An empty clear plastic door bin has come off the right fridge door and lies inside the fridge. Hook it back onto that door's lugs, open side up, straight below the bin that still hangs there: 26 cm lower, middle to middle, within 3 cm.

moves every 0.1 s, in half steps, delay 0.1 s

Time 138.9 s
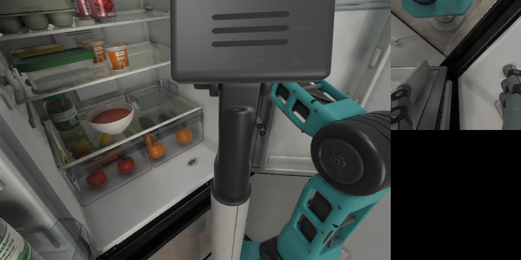C535 R525593374500600500400500510106t500436622i519562623m500562623r481562623

hold
E495491
E483470
E472449
E469444
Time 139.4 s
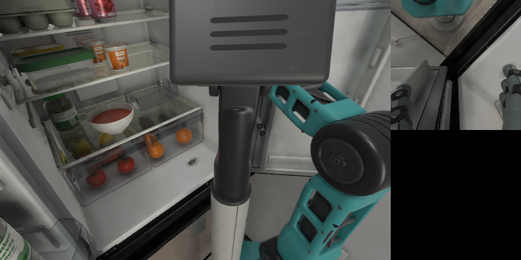C535 R525593374500600500400500510106t500436622i519562623m500562623r481562623

E478460
hold
hold
hold
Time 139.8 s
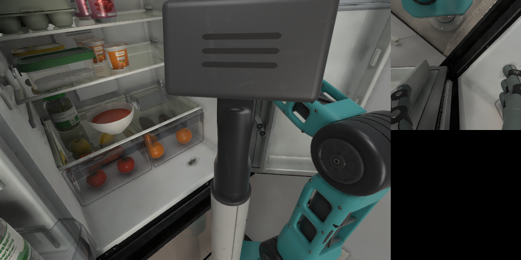C535 R525593374500600500400500510106t500436622i519562623m500562623r481562623

hold
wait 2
R483498498507502503500t500501500i500499500m500499500r500499500
R469494499514506505500t500505500i500495500m500495500r500495500
R473494508516512508500t500508500i500492500m500492500r500492500
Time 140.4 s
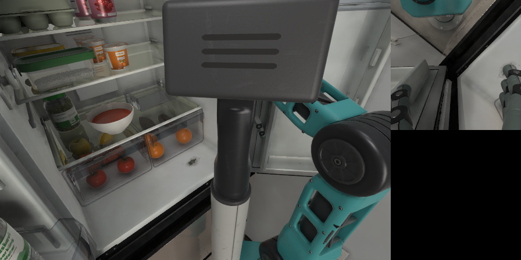C535 R523593374499600502401499511106t500436622i519562623m500562623r481562623

R482494521519520510500t500510500i500490500m500490500r500490500
R481490525522522513500t500510499i500490499m500490499r500490499
R471488527522520515500t500508499i500489499m500489499r500489499
R459490528523516519500t500507500i500489500m500489500r500489500
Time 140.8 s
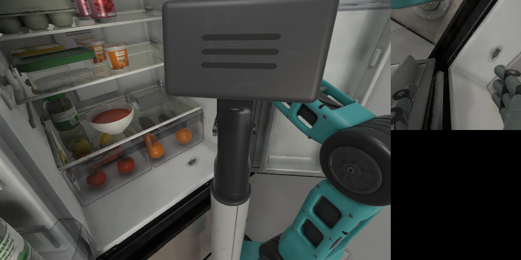C535 R517591379491598519404487524086t500448622i519549623m500549623r481549623

R452490532523516521500t500506500i500489500m500489500r500489500
R453488536520516522500t500506500i500494500m500494500r500494500
R454488540518516523500t500508500i500495500m500495500r500495500
R456488541518516525500t500509500i500496500m500496500r500496500
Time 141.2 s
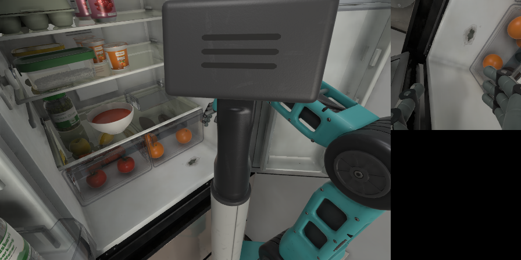C535 R508589386481592534410470532070t500454622i519539623m500539623r481539623

R454490542517516527500t500502500i500499500m500499500r500499500
R454490542513516528500t500506500i500494500m500494500r500494500
R453488544513516528500t500499499i500499500m500499500r500499500
R453488546511516530500t500503499i500499500m500499500r500499500
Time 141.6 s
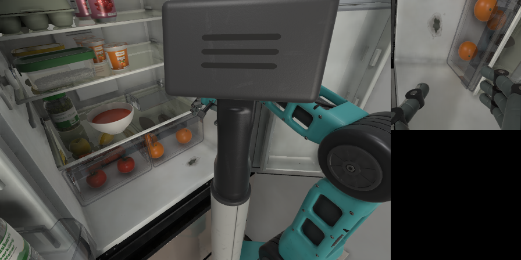C535 R498586395469582547423449538061t500459622i519536623m500536623r481536623

R453490546509514531500t500503500i500499500m500499500r500499500
R453490546509512531500t500515498i500493499m500493499r500493499
R452490548509512531500t500501500i500501500m500501500r500501500
R453488546507512529500t500500501i500502500m500502500r500502500
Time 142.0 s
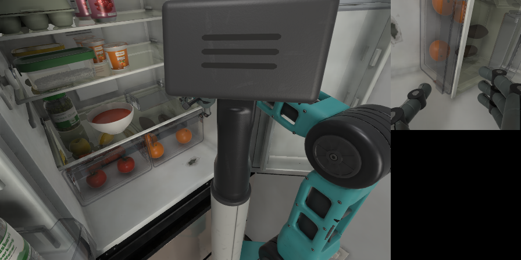C535 R487583406457570557441431541054t500464622i519533623m500533623r481533623

R453490546504510526500t500496500
R455492545505506523500t500498500
R457492545505504519500
R462492540503504514500
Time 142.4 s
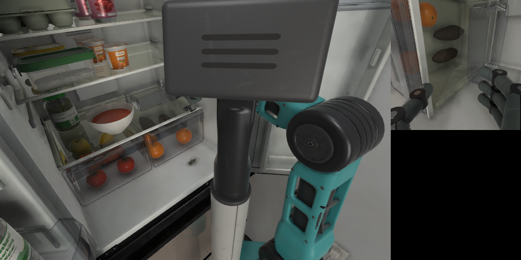C535 R476581416449558563459419542055t500464622i519534623m500534623r481534623

R467496534504502507500
R480498519503500503500
hold
hold
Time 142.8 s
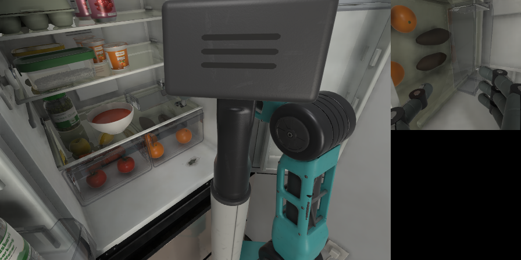C535 R469580423446554565466416541055t500464622i519534623m500534623r481534623

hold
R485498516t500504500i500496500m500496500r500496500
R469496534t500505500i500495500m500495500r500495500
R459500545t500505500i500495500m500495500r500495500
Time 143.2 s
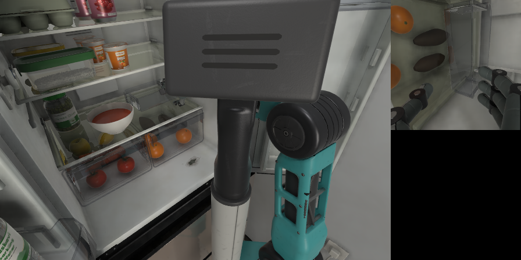C535 R467579426446553565466415541053t500465622i519533623m500533623r481533623

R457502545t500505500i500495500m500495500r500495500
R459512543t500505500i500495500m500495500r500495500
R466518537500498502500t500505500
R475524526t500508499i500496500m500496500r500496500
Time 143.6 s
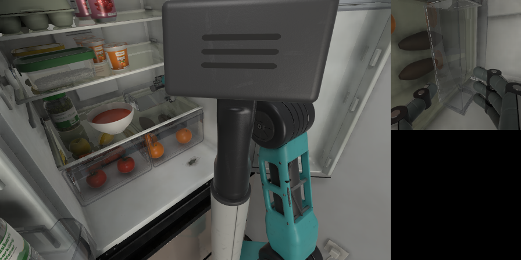C535 R457581435446554565466416541042t500470622i519527623m500527623r481527623

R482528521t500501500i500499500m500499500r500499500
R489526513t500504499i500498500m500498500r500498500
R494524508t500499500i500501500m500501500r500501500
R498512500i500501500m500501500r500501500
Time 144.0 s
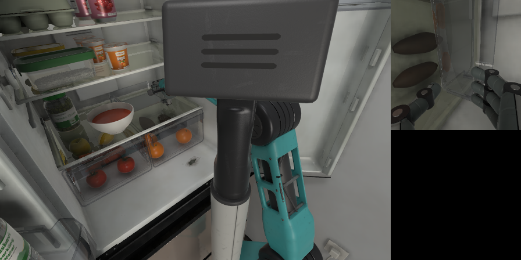C535 R454587439445553565466415541036t500474621i519525623m500525623r481525623

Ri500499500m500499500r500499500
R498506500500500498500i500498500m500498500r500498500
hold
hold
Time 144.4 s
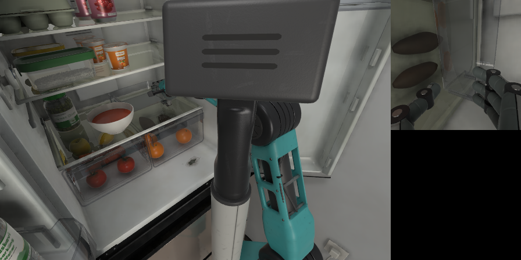C535 R454587439445552565466415540038t500474621i519527623m500527623r481527623

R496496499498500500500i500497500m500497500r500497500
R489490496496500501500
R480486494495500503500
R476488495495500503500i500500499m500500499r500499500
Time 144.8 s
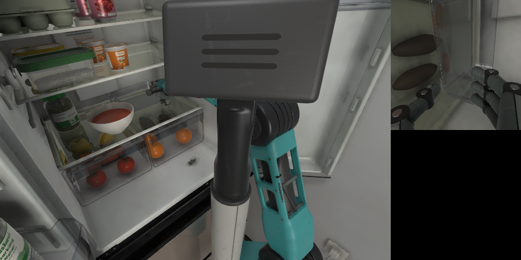C535 R452586439445553564467415542036t500474621i519525623m500525623r481525623

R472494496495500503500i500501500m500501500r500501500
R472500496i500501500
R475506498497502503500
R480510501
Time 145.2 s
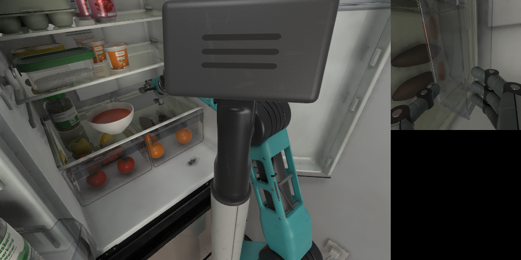C535 R445585437444554562469416545037t500474621i519525623m500525623r481525623

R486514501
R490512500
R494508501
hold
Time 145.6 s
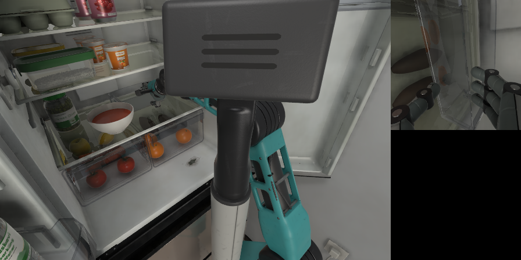C535 R443587438444554562470416546037t500474621i519525623m500525623r481525623

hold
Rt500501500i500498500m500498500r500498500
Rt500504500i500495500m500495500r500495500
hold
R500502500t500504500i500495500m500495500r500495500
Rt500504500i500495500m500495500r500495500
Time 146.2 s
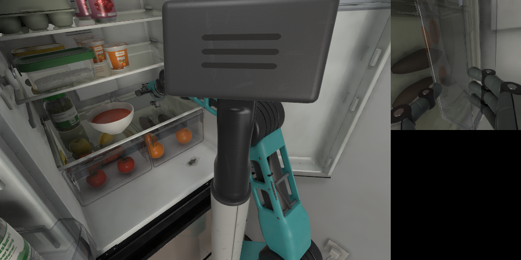C535 R443588438444554562470416546030t500476621i519521623m500521623r481521623

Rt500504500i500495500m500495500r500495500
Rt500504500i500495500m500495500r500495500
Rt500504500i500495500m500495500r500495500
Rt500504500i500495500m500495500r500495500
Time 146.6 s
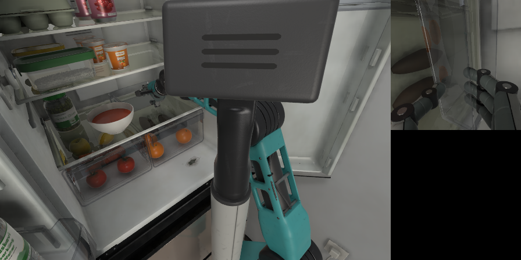C535 R443588438444554562470416546020t500480621i519515623m500516623r481516623

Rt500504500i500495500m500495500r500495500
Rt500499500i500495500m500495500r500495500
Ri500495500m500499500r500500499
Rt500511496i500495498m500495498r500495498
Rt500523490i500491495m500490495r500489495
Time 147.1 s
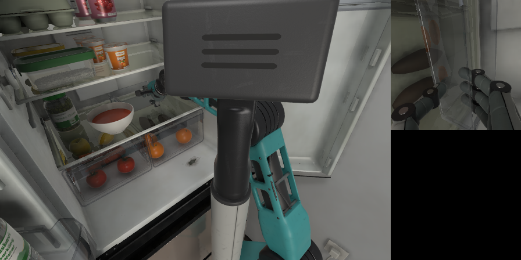C535 R443588438444554562470416546015t500481621i519510624m500511624r481512623

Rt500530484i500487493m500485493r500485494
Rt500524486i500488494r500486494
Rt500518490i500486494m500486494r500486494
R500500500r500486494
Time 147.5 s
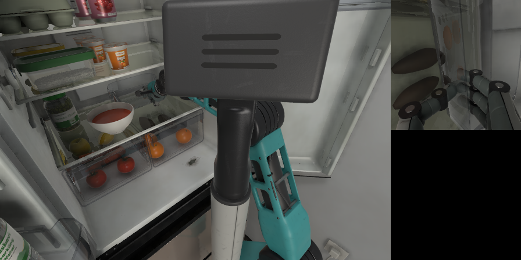C535 R443588438444555562470417546000t500494617i519507621m500507621r481507621

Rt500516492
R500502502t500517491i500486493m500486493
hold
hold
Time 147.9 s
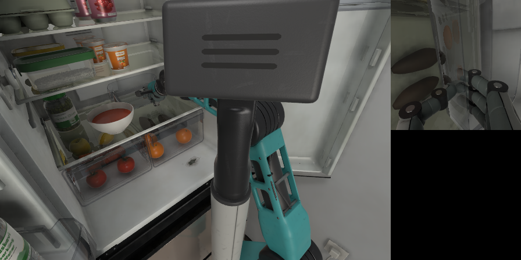C535 R443588438444554562470416546000t500494618i519506622m500506622r481506622

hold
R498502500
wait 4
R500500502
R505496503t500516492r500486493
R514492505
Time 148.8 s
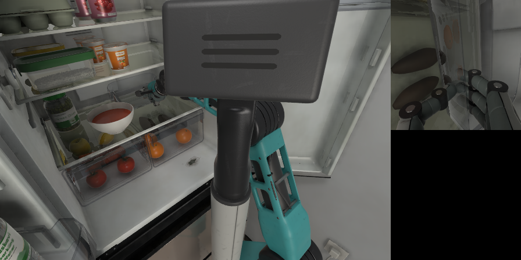C535 R444588438444555562470417546000t500493618i519506622m500506622r481506622

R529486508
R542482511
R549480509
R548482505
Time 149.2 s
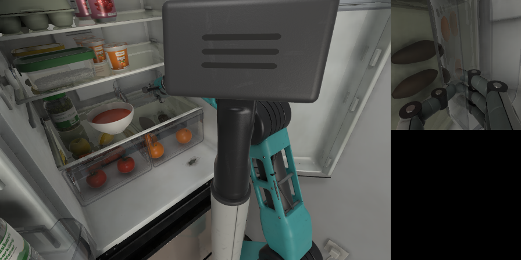C535 R450585440444555562470416546000t500493618i519505622m500506622r481506622

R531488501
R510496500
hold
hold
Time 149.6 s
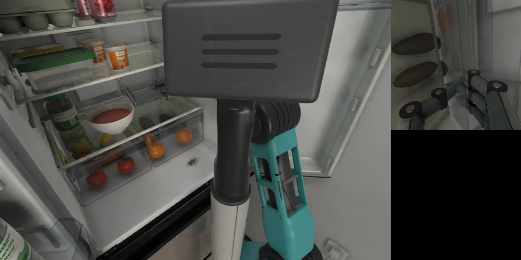C535 R456583441444555562470416546000t500493618i519505622m500506622r481506622

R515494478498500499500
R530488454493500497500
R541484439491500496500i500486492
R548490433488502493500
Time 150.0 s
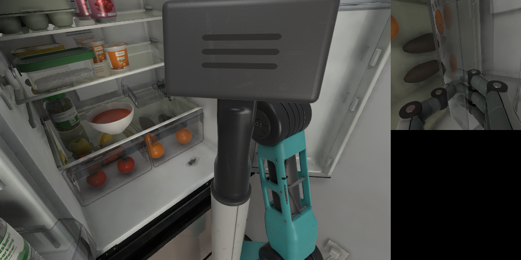C535 R460582434445558560468419549000t500493618i519505622m500506622r481506622

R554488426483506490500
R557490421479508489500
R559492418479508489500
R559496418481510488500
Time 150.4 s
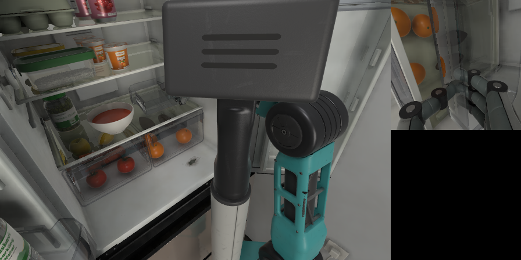C535 R473580417452569554465428560000t500493618i519505622m500505622r481506622

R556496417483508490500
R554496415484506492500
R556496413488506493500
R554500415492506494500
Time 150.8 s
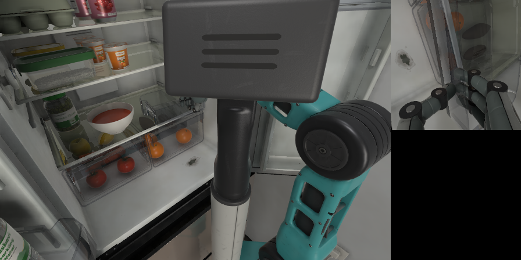C535 R486580398461579548463439571000t500493618i519505622m500505622r481505622

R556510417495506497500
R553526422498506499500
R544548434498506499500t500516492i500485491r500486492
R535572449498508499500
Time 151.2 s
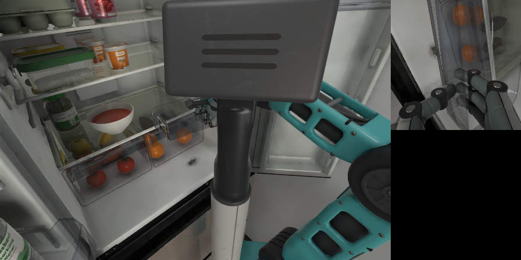C535 R498584381465581547465442574000t500493618i519505622m500505622r481505622

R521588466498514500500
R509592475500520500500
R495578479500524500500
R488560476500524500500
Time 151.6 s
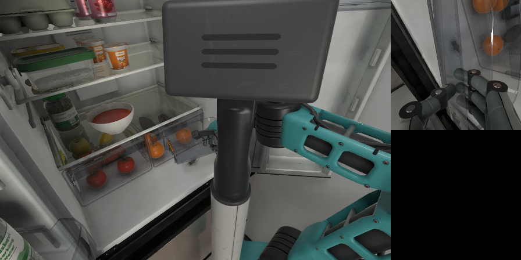C535 R502603373471582550475443578000t500493619i519505622m500505622r481505622

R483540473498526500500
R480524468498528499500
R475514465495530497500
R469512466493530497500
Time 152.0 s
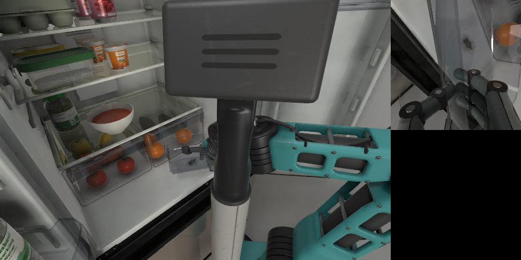C535 R498611367482583554491444583000t500493619i519505622m500505622r481505622

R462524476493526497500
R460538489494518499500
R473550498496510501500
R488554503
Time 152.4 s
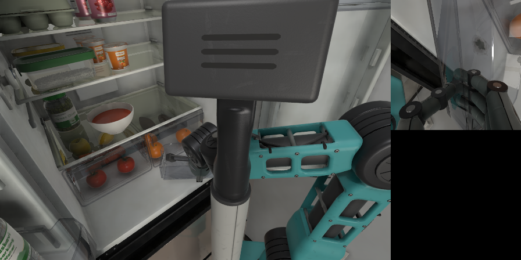C535 R491618362492585552505449586000t500493619i519505622m500505622r481505622

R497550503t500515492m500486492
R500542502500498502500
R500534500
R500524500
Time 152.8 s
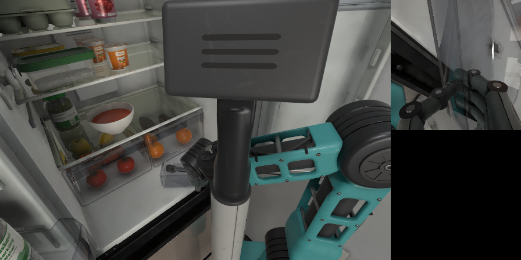C535 R490629363492585551505449586000t500493619i519505622m500505622r481505622

R500514500
hold
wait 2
Rt500508497i500492496m500493497r500493497
Rt500499500i500499500m500499500r500499500
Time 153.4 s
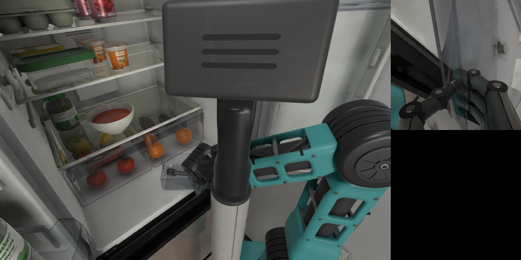C535 R490631363492585551505449586000t500493619i519505622m500505621r481505622

Ri500501500m500501500r500501500
hold
Rt500500499i500501499m500501499r500501499
Rt500499500
Rt500495501i500505500m500505500r500505500
Rt500488502i500513501m500513501r500513501
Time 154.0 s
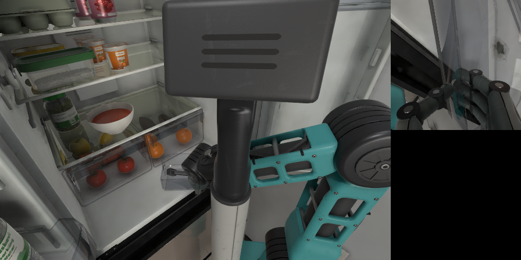C535 R490631363492585551505449586003t500490619i519507622m500507622r481508622

Rt500481502i500515501m500515501r500515501
Rt500484502i500514501m500514501r500514501
Rt500491501
hold
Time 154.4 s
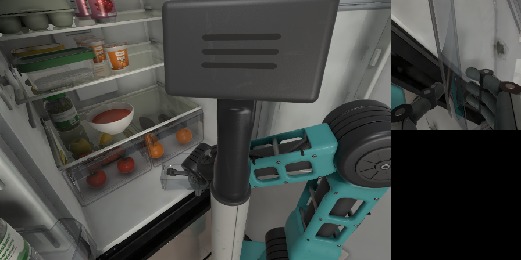C535 R490631363492585551505449586030t500476621i519521623m500521623r481521623

hold
hold
R501488496i500501500
R502466491
R501448487500500498500
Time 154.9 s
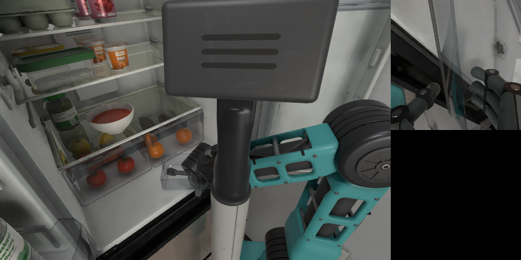C535 R490630362492585551505449586037t500473622i519525623m500525623r481525623

R501438487501496494500
R501444494500488490500
R499466502498478484500
R496482509499472480500
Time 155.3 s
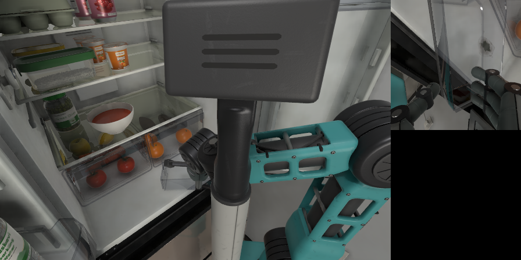C535 R490618360493586551499449586037t500473622i519526623m500525623r481525623

R496492511497470480500
R497496513498468482500
R497496515498466484500
R497498515496468484500
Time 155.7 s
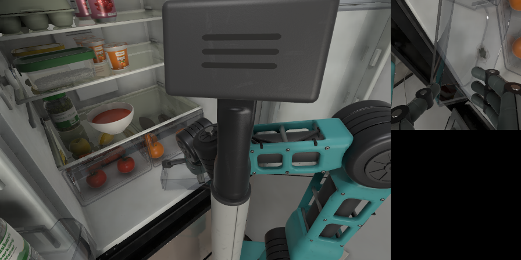C535 R489615362494587548472452583037t500473622i519526623m500525623r481525623

R497500513496468484500
R497500513497466486500
R499500515497466486500
R499502515497468486500
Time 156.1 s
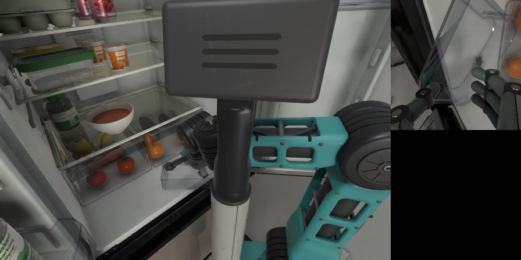C535 R489615365493589545446459574037t500473622i519526623m500525623r481525623

R497502515497468486500
R497500515497466486500
R497500515497466488500
R499500515497466488500
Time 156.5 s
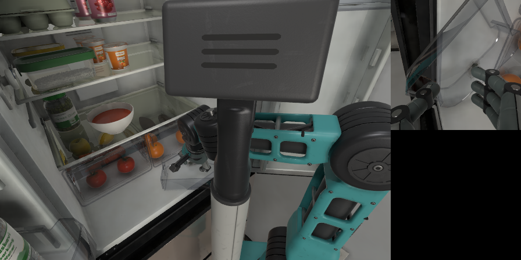C535 R488615369492591540425468558037t500473622i519526623m500525623r481525623

R499500515497466488500
R499500515497466488500
R499502515497466488500
R499502515498466490500
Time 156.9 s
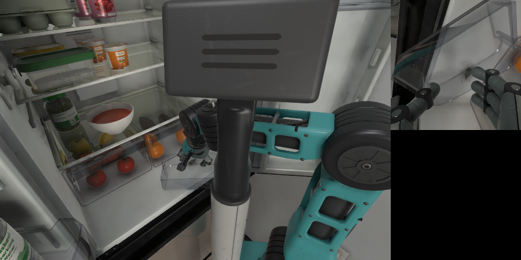C535 R488616372490593536410477536037t500473622i519526623m500525623r481525623

R499500515498464490500
R499500515498464490500
R499502515498466490500
R499502515498466490500
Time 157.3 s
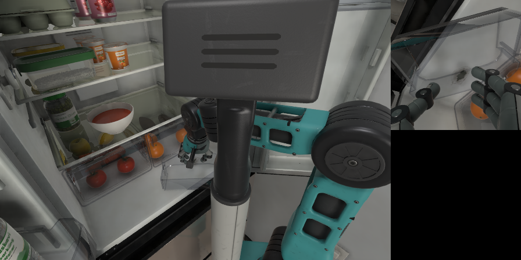C535 R488616375489594531402485510037t500473622i519526623m500525623r481525623

R499500515498464492500
R501502514498464492500
R502502516498466492500
R500502516498466492500
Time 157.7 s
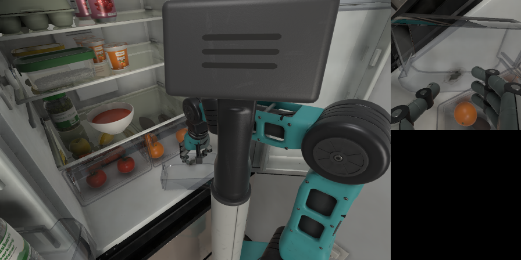C535 R488616379487596526402492480037t500473622i519526623m500525623r481525623

R501502514498464492500
R501502514498464492500
R502500516499466494500
R502502516499464494500
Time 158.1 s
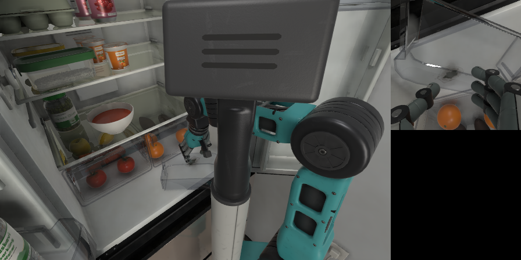C535 R488617382486597521410497457038t500473622i519526623m500525623r481525623

R501502514499464494500
R501502514499464496500
R502502516499464496500
R504502516501464496500
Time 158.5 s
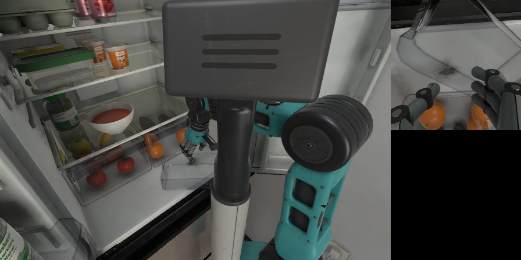C535 R488617385485597517425500434038t500473622i519526623m500525623r481525623

R504502516501464496500
R501502514499464496500
R501504514499464496500
R502502516500464498500
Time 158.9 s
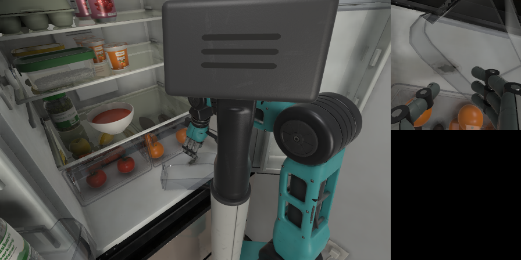C535 R489618388484598512446502416038t500473622i519526623m500525623r481525623

R504502516500466498500
R503502514500466498500
R503502514501468498500
R501504512501470498500
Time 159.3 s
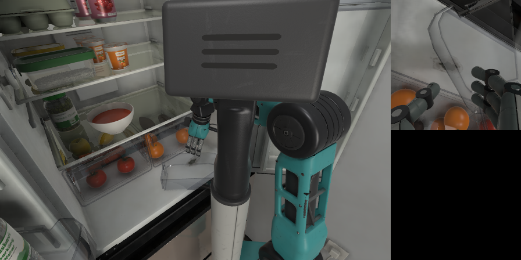C535 R489618391483598508471503404038t500473622i519526623m500525623r481525623

R500502510500474498500
R502502510500476500500
R502502508500480500500
R501502506500486500500
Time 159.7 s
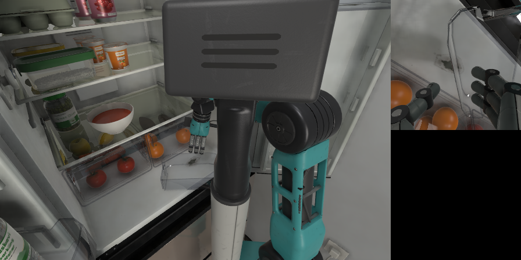C535 R490619394483598505492503400038t500473622i519526623m500525623r481525623

hold
hold
hold
R500520500t500503500i500497500m500497500r500497500
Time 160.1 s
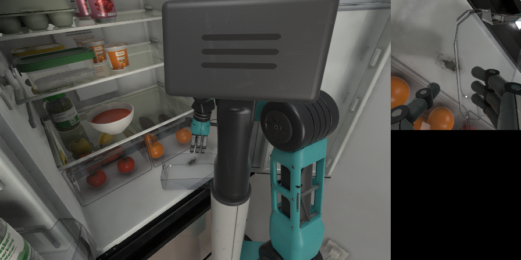C535 R490619395483598503499503400038t500473622i519526623m500525623r481525623

R502540501500498500500t500505500i500495500m500495500r500495500
R502544501
R500540500t500505500i500495500m500495500r500495500
R500534500t500505500i500495500m500496500r500495500
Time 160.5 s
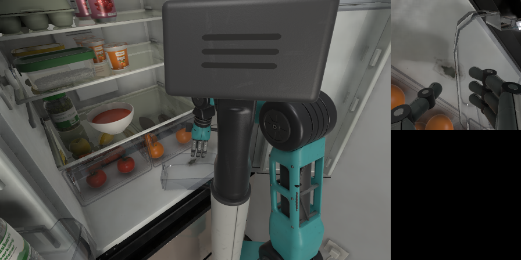C535 R490626395483598503499503400031t500476622i519522623m500522623r481522623

R500528500m500496500r500495500
R500516500t500504500i500495500m500496500r500495500
Rt500504500i500496500m500496500r500495500
Rt500504500i500495500m500496500r500495500
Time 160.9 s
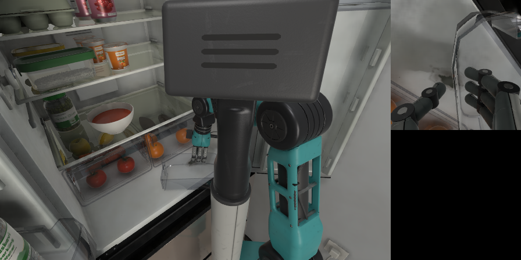C535 R490632395483599503499503400022t500481621i519517623m500517623r481516623

Rt500504500i500495500m500496500r500495500
Rt500504500i500495500m500496500r500495500
Rt500504500i500495500m500496500r500495500
Rt500504500i500495500m500495500r500495500
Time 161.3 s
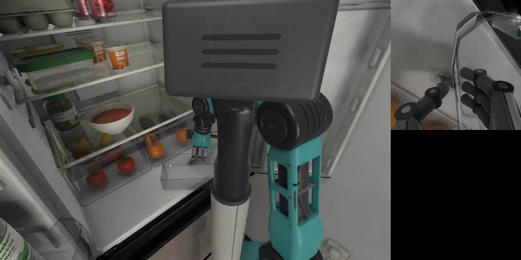C535 R490632395483598503499503400013t500485621i519511623m500513623r481511623

Rt500504500i500495500m500495500r500495500
Rt500504500i500495500m500495500r500500499
Rt500504500i500495500m500495500r500501500
Rt500504500m500495500
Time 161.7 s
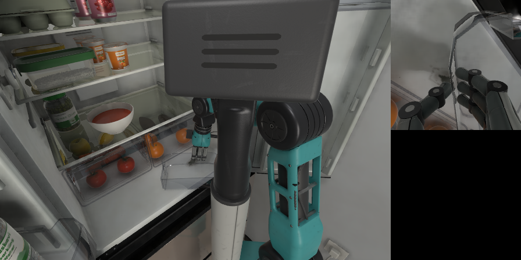C535 R490632395483598503499503400003t500489621i519506623m500507623r481507623

Rt500501500i500499499m500499500r500500501
Rt500511494i500494496m500495497r500494497
R500500500t500521487i500488493m500489494r500488494
R502492500t500527481i500484491m500485491r500485492
R501482498t500525483r500487494
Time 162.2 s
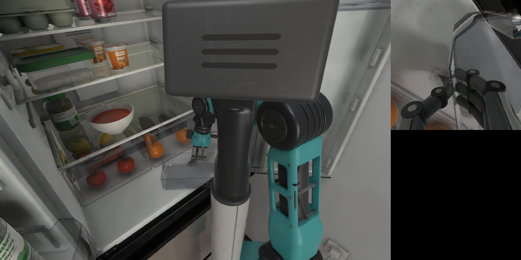C535 R490631395483599503499503400000t500492621i519504622m500505623r481505622

R501470498
R503460495
R506448492r500486493
R506446492
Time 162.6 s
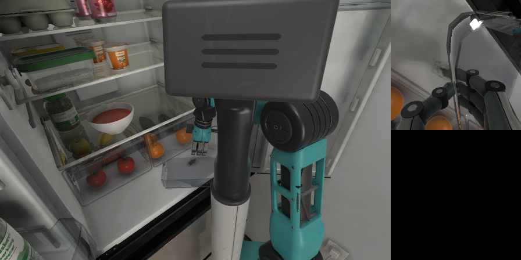C535 R491624394483598503499503400000t500493620i519504622m500505622r481506622

R505466497
R502490500t500522486m500484492r500484492
hold
hold
R491494488494498499500
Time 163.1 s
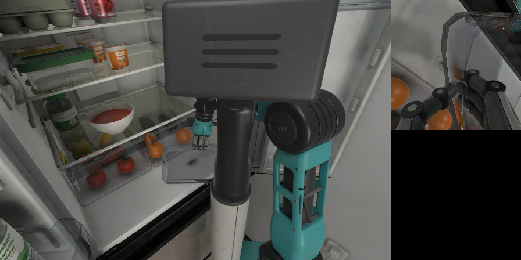C535 R491618393483598504499504400000t500494619i519504622m500505623r481506623

R483488473486500501500
R483492463484510504500
R486498456483518508500t500521487i500484492m500483491r500483490
R485502454484524510500
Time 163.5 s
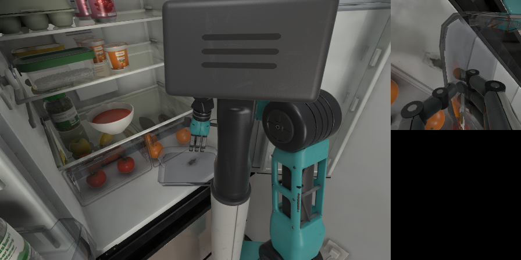C535 R489617388482598496497496400000t500494619i519504622m500505623r481507623

R486506458482530512500
R489506462482532512500
R494504464484532512500
R494504466484532510500
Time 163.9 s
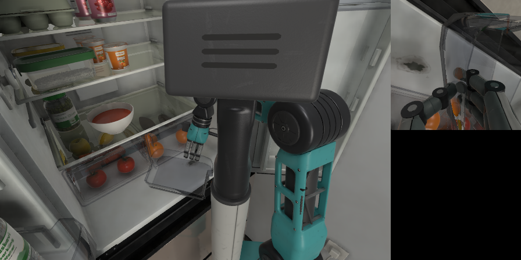C535 R486617378473596489476482404000t500494619i519504623m500505623r481506623

R495504470484532510500
R496502472484532510500
R497500472485532508500
R497498472487534507500t500520488m500483490r500482490
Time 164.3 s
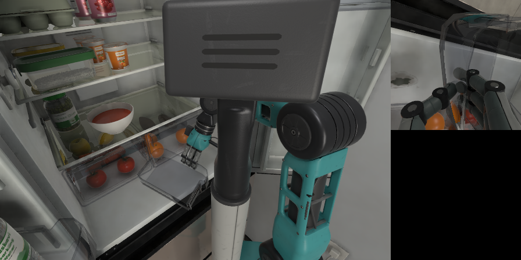C535 R484618371462592486456469416000t500494619i519504623m500505623r481506623

R499498471487534507500
R500498473487534505500
R500496475489534505500
R502494475491536504500
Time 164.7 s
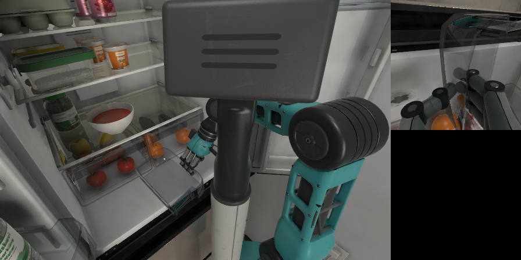C535 R484618365455589488437459434000t500494619i519505623m500505623r481506623

R504494474493536504500
R506494474495534503500
R509492475497536503500
R511490477499536502500t500520490i500483491m500482490
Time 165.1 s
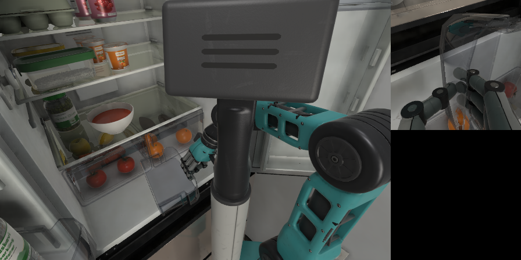C535 R485617359451587496423454456000t500494619i519505623m500505623r481506623

R513490476499536502500
R516490480499536502500
R518488481500536502500
R523486482502538501500
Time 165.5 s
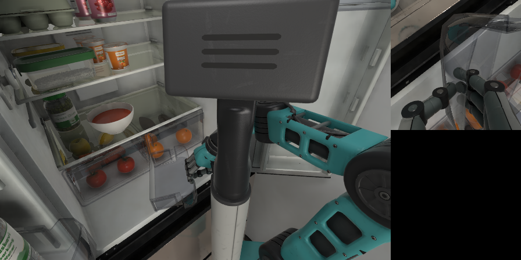C535 R488614354450586511414452483000t500494620i519505623m500505623r481506623

R528486481502538501500
R537482481502536500500
R544478479500536500500
R555474479500536502500
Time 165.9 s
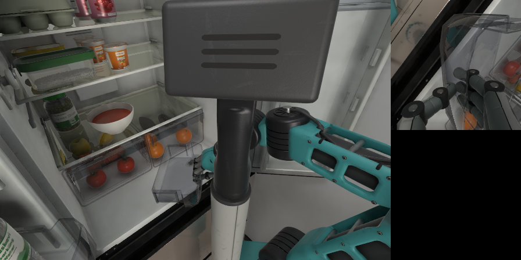C535 R494611351455586524412452504000t500494620i519505623m500505623r481506623

R566468476500534502500
R571460463499524502500
R572454448499514502500
R574450448498512500500t500519489i500482490m500481489r500482489
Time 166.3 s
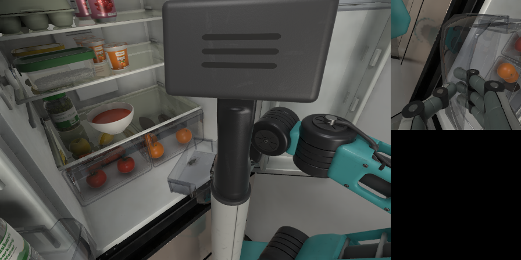C535 R508604345460585534417451526000t500494620i519505623m500505623r481506623

R579448453498514500500
R580448455500520500500
R578446457501526498500
R571448463501530498500
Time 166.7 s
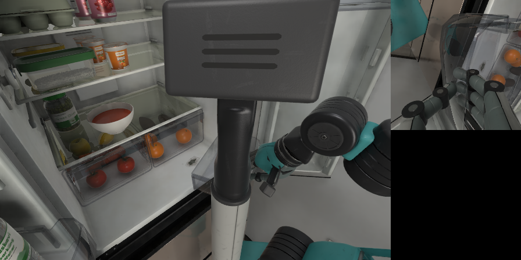C535 R525593334463585538421450536000t500494620i519505623m500505623r481506623

R562452467501534498500
R551454472501536498500
R538458479500536498500
R532460486500538498500
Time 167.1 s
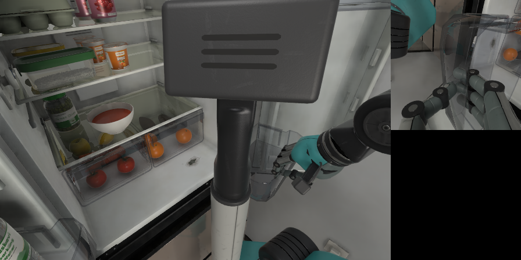C535 R540582326475585546432451555000t500494620i519505623m500505623r481506623

R527462494500538500500
R523464501500536500500t500518490i500482489
R522462507500536498500
R522462513502536500500
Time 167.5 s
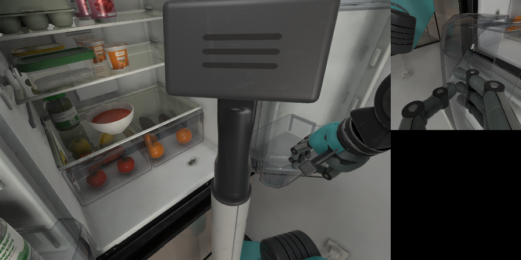C535 R547574325489586550451451572000t500494620i519505623m500505623r481506623

R523462517502536500500
R527462520500536500500
R530462522500536500500
R532464521501532498500
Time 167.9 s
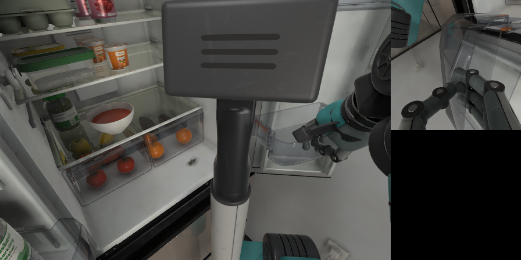C535 R552565328503586551473451583000t500494620i519504623m500505623r481506623

R532466521500528498500
R531470519500526500500
R531472517502522500500t500518491m500481488r500481488
R530476514502518500500
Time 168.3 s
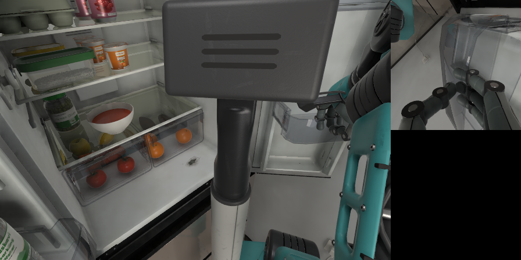C535 R560558333515586549492452587000t500494620i519504623m500505623r481506623

R525480511500516500500
R514488505
R504496501
R500500500501500498500
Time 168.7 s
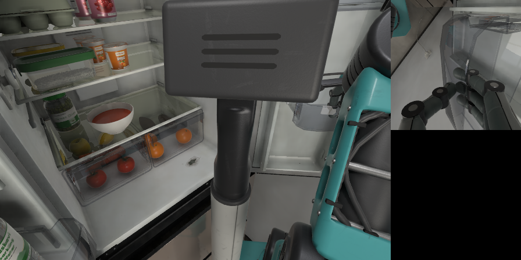C535 R565554335520586547502452588000t500493620i519504623m500505623r481506623

R500500500
hold
R500498500502500500500
R496496501504496499500
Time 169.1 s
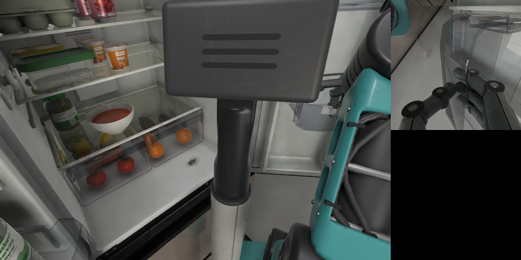C535 R565554335521586547501451587000t500493620i519504623m500505623r481506623

R494494501508492500500
R495494503508492500500
R497496507
R500498510
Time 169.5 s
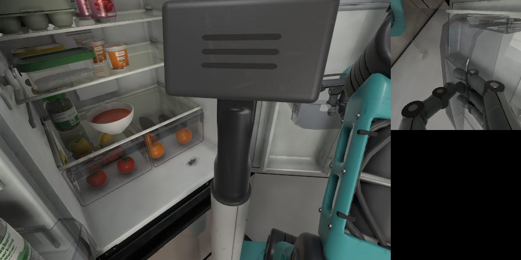C535 R564553336519583552498448585000t500493620i519504623m500505623r481506623

R501500512
R503500512
R503500512
R502498510
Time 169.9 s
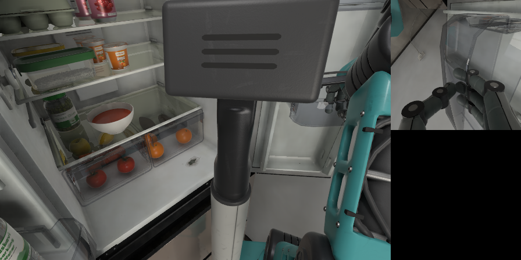C535 R564553338519583552498448585000t500493620i519504623m500505623r481506623

R504498509
R506500507
R508500506
R510498506
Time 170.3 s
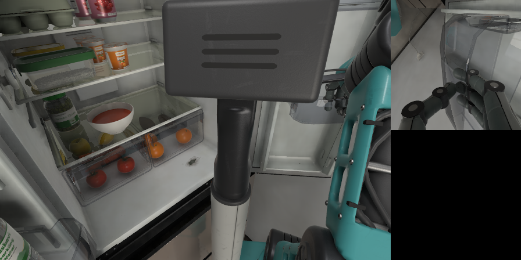C535 R565553340519583552497448585000t500493620i519504623m500505623r481506623

R510498506
R504500507500502498500
R500500510500504498500
R500498510502504500500
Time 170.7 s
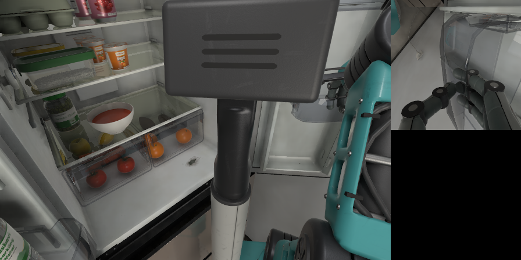C535 R567553342519584552498448585000t500493620i519504623m500505623r481506623

R498498511502504501500
R496500511500504500500
R498500511500504500500
R498500511
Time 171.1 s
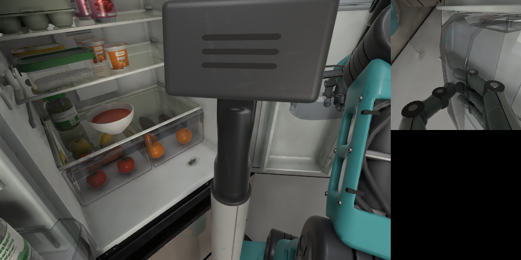C535 R566553344521584551500448585000t500493620i519504623m500505623r481506623

R498500511502502500500
R498500511502504500500
R498498511
R499498513500502500500
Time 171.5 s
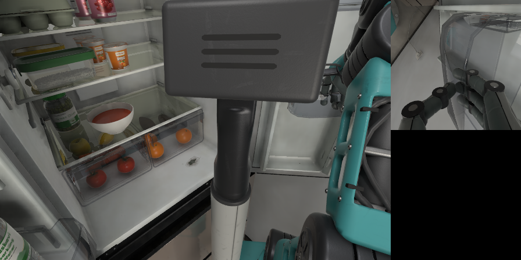C535 R566553347522583551502447585000t500493620i519504623m500505623r481506623

R498500511
R498500511502502501500
R498498511502502501500
R501498512500502500500
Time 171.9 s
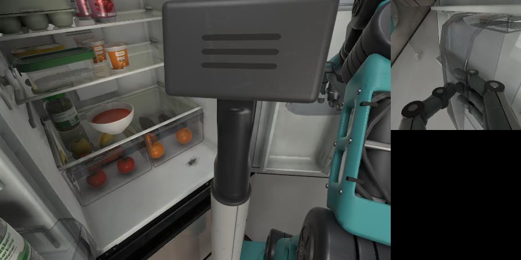C535 R566553349522583551504447585000t500493620i519504623m500505623r481506623

R500500510
R498500511500502500500
R498498511t500518491m500480487r500480487
R501498512
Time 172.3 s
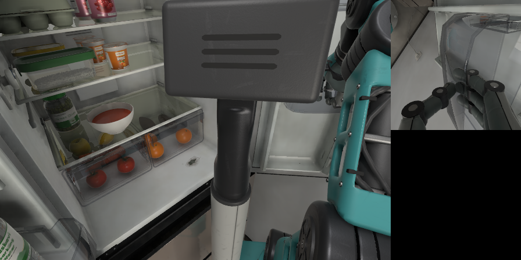C535 R565553352522584550505448585000t500493620i519504623m500505623r481506623

R502500510502500500500
R502500510
R500498510
R501498512
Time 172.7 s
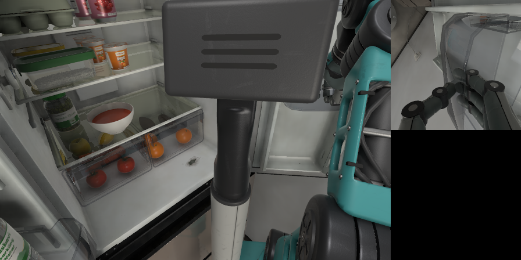C535 R566553354522583550505447585000t500493620i519504623m500505623r481506622

R502500510
R503500512
R503500512
R503498512
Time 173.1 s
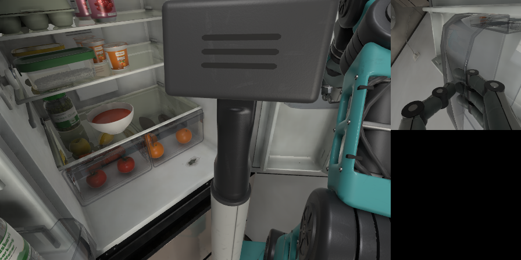C535 R566553357522583550505447585000t500493620i519504623m500505623r481506622

R500498510
R500500510
R502500510
R503500512
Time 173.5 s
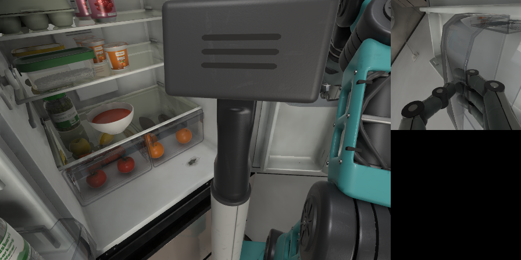C535 R566553359522583550505447585000t500493620i519504623m500505623r481506622

R501498512
R501498512
R500500500
hold
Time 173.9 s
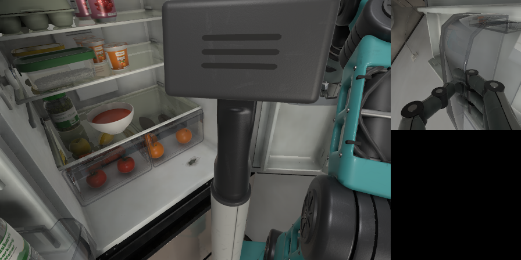C535 R566553361522584550505448585000t500492620i519503623m500504622r481505622

hold
hold
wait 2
R501504494
R501508487500502500500
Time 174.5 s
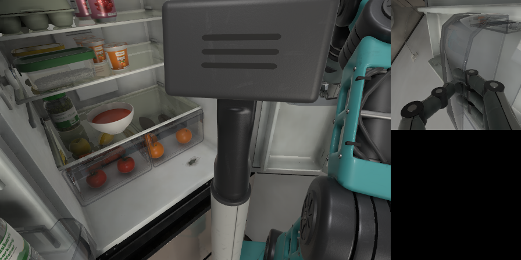C535 R567553361522583550505447585000t500492620i519503623m500504622r481505622

R502512489
R501516496
R498518499
R498516500
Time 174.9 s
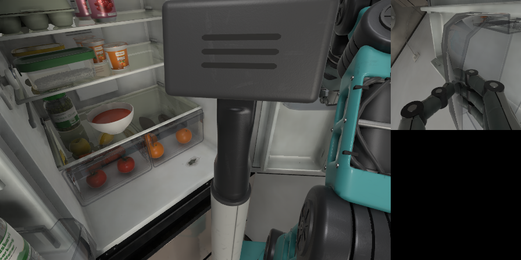C535 R567556359523584550506448585000t500492620i519503622m500504622r481505622

R502510501
R506504501
R503502503
R499502506
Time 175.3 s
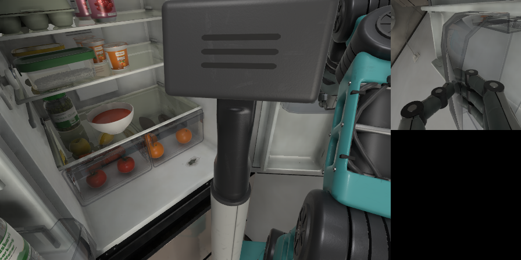C535 R567558359523584550506448585000t500492621i519503622m500504622r481505622

R501504506
R501504506
R501508506
R501514506
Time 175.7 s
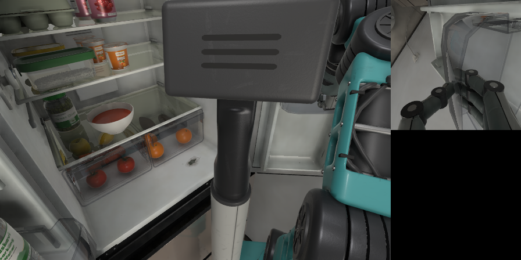C535 R567559360523584550506448585000t500492621i519503622m500504622r481505622

hold
R503506505502500501500
hold
Rt500520490i500485491m500483489r500483489
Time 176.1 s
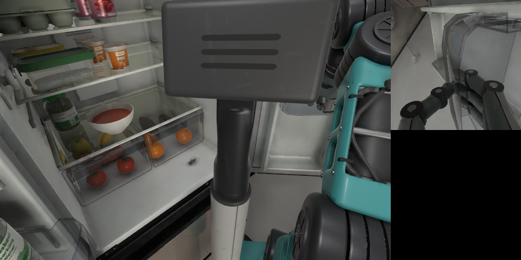C535 R567560360522583550506447585000t500491621i519502622m500503622r481504621

R501504506500500500500
R500502502500498500500
R500500498500496500500
R499500494
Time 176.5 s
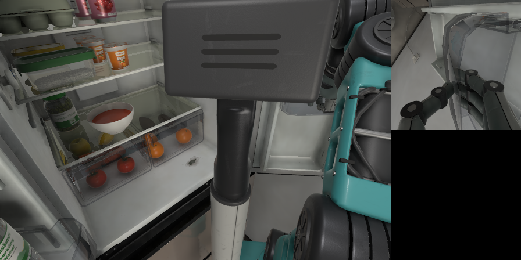C535 R567560360522584550505448585000t500492621i519503622m500503622r481504621

R498498492
hold
hold
hold
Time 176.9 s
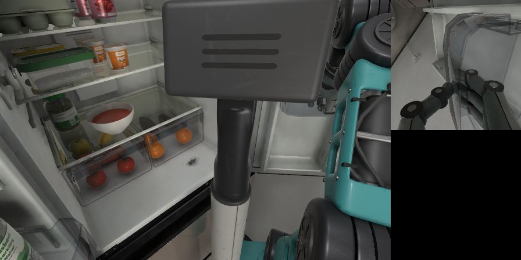C535 R566560358521584550505448585000t500492621i519503622m500503622r481504621

R500498498500500500500
R500500498499500502500
R500502498497500503500
R500504500494500501500
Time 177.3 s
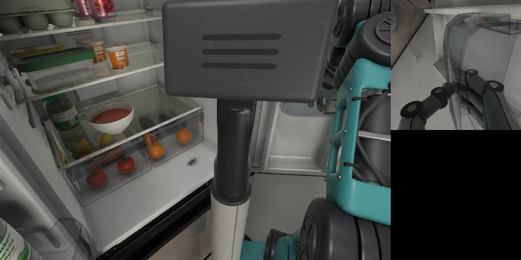C535 R566561358520585549505449586000t500492621i519503622m500503622r481504621

R501502504494500501500
R501498506492500502500
R501496506492500500500
R501496506492500500500
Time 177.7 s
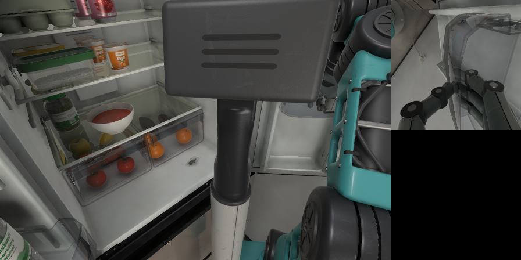C535 R566561359519588544506454589000t500492621i519503622m500503622r481504621

R501500504492500502500
R501502504492500502500
Rt500521489i500483490r500484490
hold
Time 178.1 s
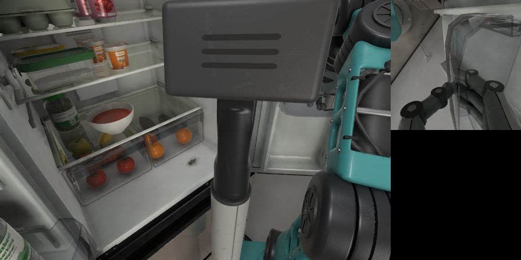C535 R567561360519590539506459591000t500492621i519503622m500503622r481504621

R500500500
hold
hold
R500498502
R499496504
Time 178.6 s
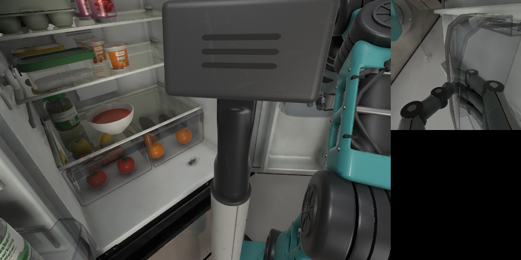C535 R567561360519590539506459591000t500492621i519503622m500503622r481504621

R499494504
R501496504
hold
hold
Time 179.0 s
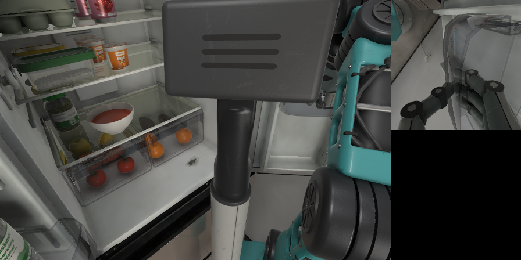C535 R567560361519590539506460591000t500491621i519503622m500503622r481504621

hold
R500502502500498500500
R500506502496500501500r500485491
R500510502496500501500
R500510502498500500500
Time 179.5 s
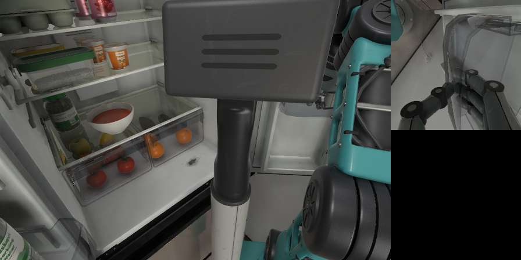C535 R567561361518591537506461592000t500492621i519503622m500503622r481504621

R500510500498500500500
R500510500498500500500
R500510500
R500510500498500500500
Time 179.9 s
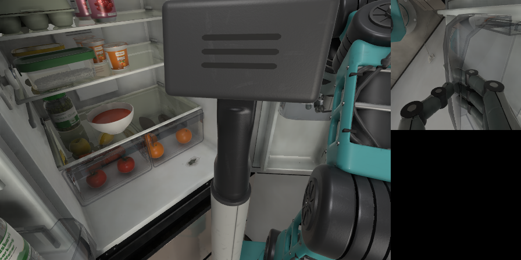C535 R567563361517592535506463593000t500492621i519503622m500503622r481504621

R500510500
R500512500
R500510500
R500510500
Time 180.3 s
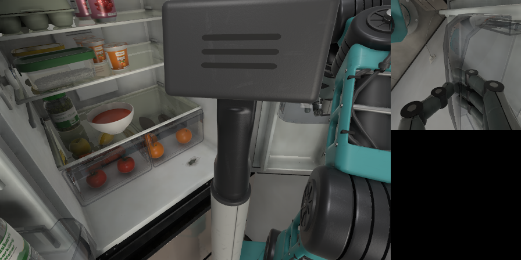C535 R567566361517593534507465593000t500492621i519503622m500503622r481504621

R500510500
R500510500500500502500
R500510500
R500500500500500500500
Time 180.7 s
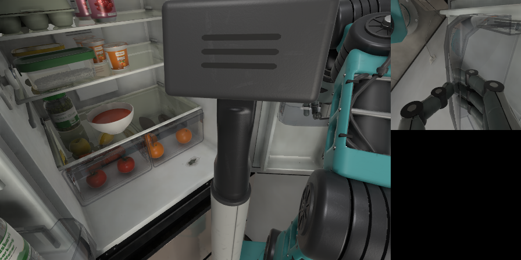C535 R567568361517592534507464593000t500492620i519503623m500503622r481504621

hold
R500500502
hold
hold
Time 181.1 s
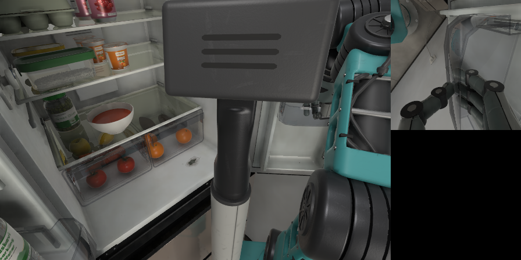C535 R567568361517592534507464593000t500491621i519504623m500504622r481505622

hold
Rt500520490m500483490r500486492
Rt500510496i500491496m500492496r500493497
Rt500499500i500500501m500501500r500500501
Ri500501500r500501500
R500502502
Rt500499500i500501499m500500499r500501499
Rm500501500
Rt500495500i500506500m500507500r500506500
Rt500489500i500512500m500512501r500510501
Rt500484500i500515500m500514501r500514501
Rt500487500i500514500m500513500r500513501
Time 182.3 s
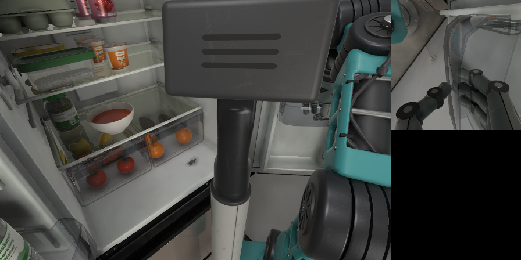C535 R567568361517592534507464593010t500485621i519510623m500511622r481510622

Rt500493500m500508500
Rt500499500
hold
hold
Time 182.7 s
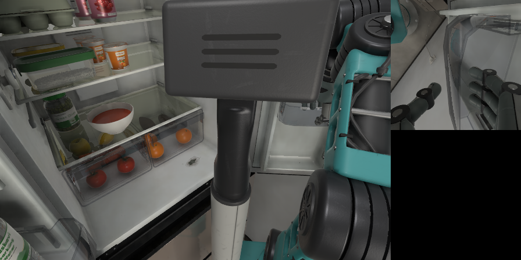C535 R567568361517592534507464593033t500474621i519523623m500522623r481523623

R499486496
R497464488
R496452474
R494448458
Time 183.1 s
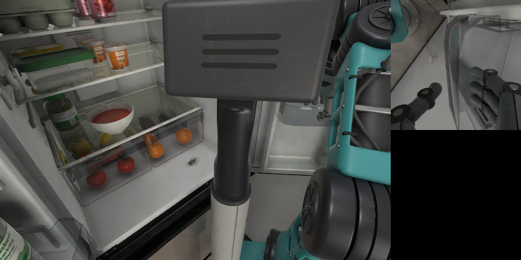C535 R566563359517592534507464593033t500475621i519524623m500523623r481523623

R493456444
R493472436
R492486438
R491496445
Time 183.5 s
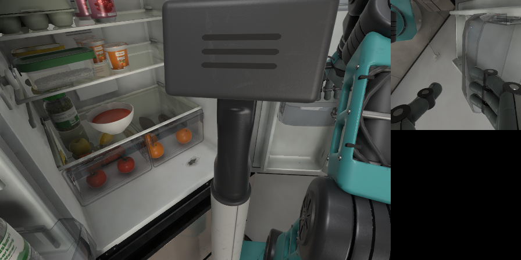C535 R565554346517592535507464593033t500475621i519524623m500523623r481523623

R495500462
R498500484
hold
hold
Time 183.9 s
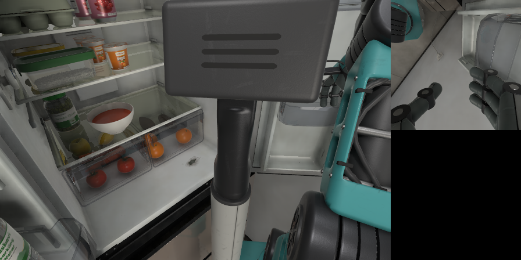C535 R564554340517592534507464593033t500475621i519524623m500523623r481523623

hold
hold
hold
hold
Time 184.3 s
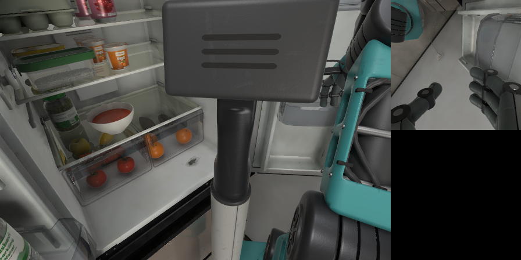C535 R564554340517592534507464593033t500475621i519524623m500523623r481523623

hold
hold
hold
hold
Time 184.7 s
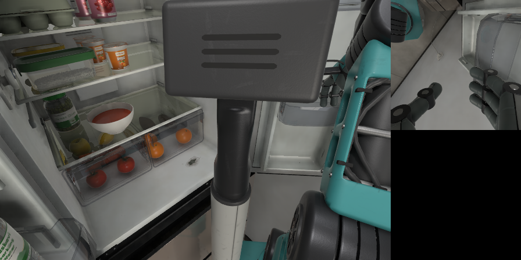C535 R564554340517592534507464593033t500475621i519524623m500523623r481523623

done
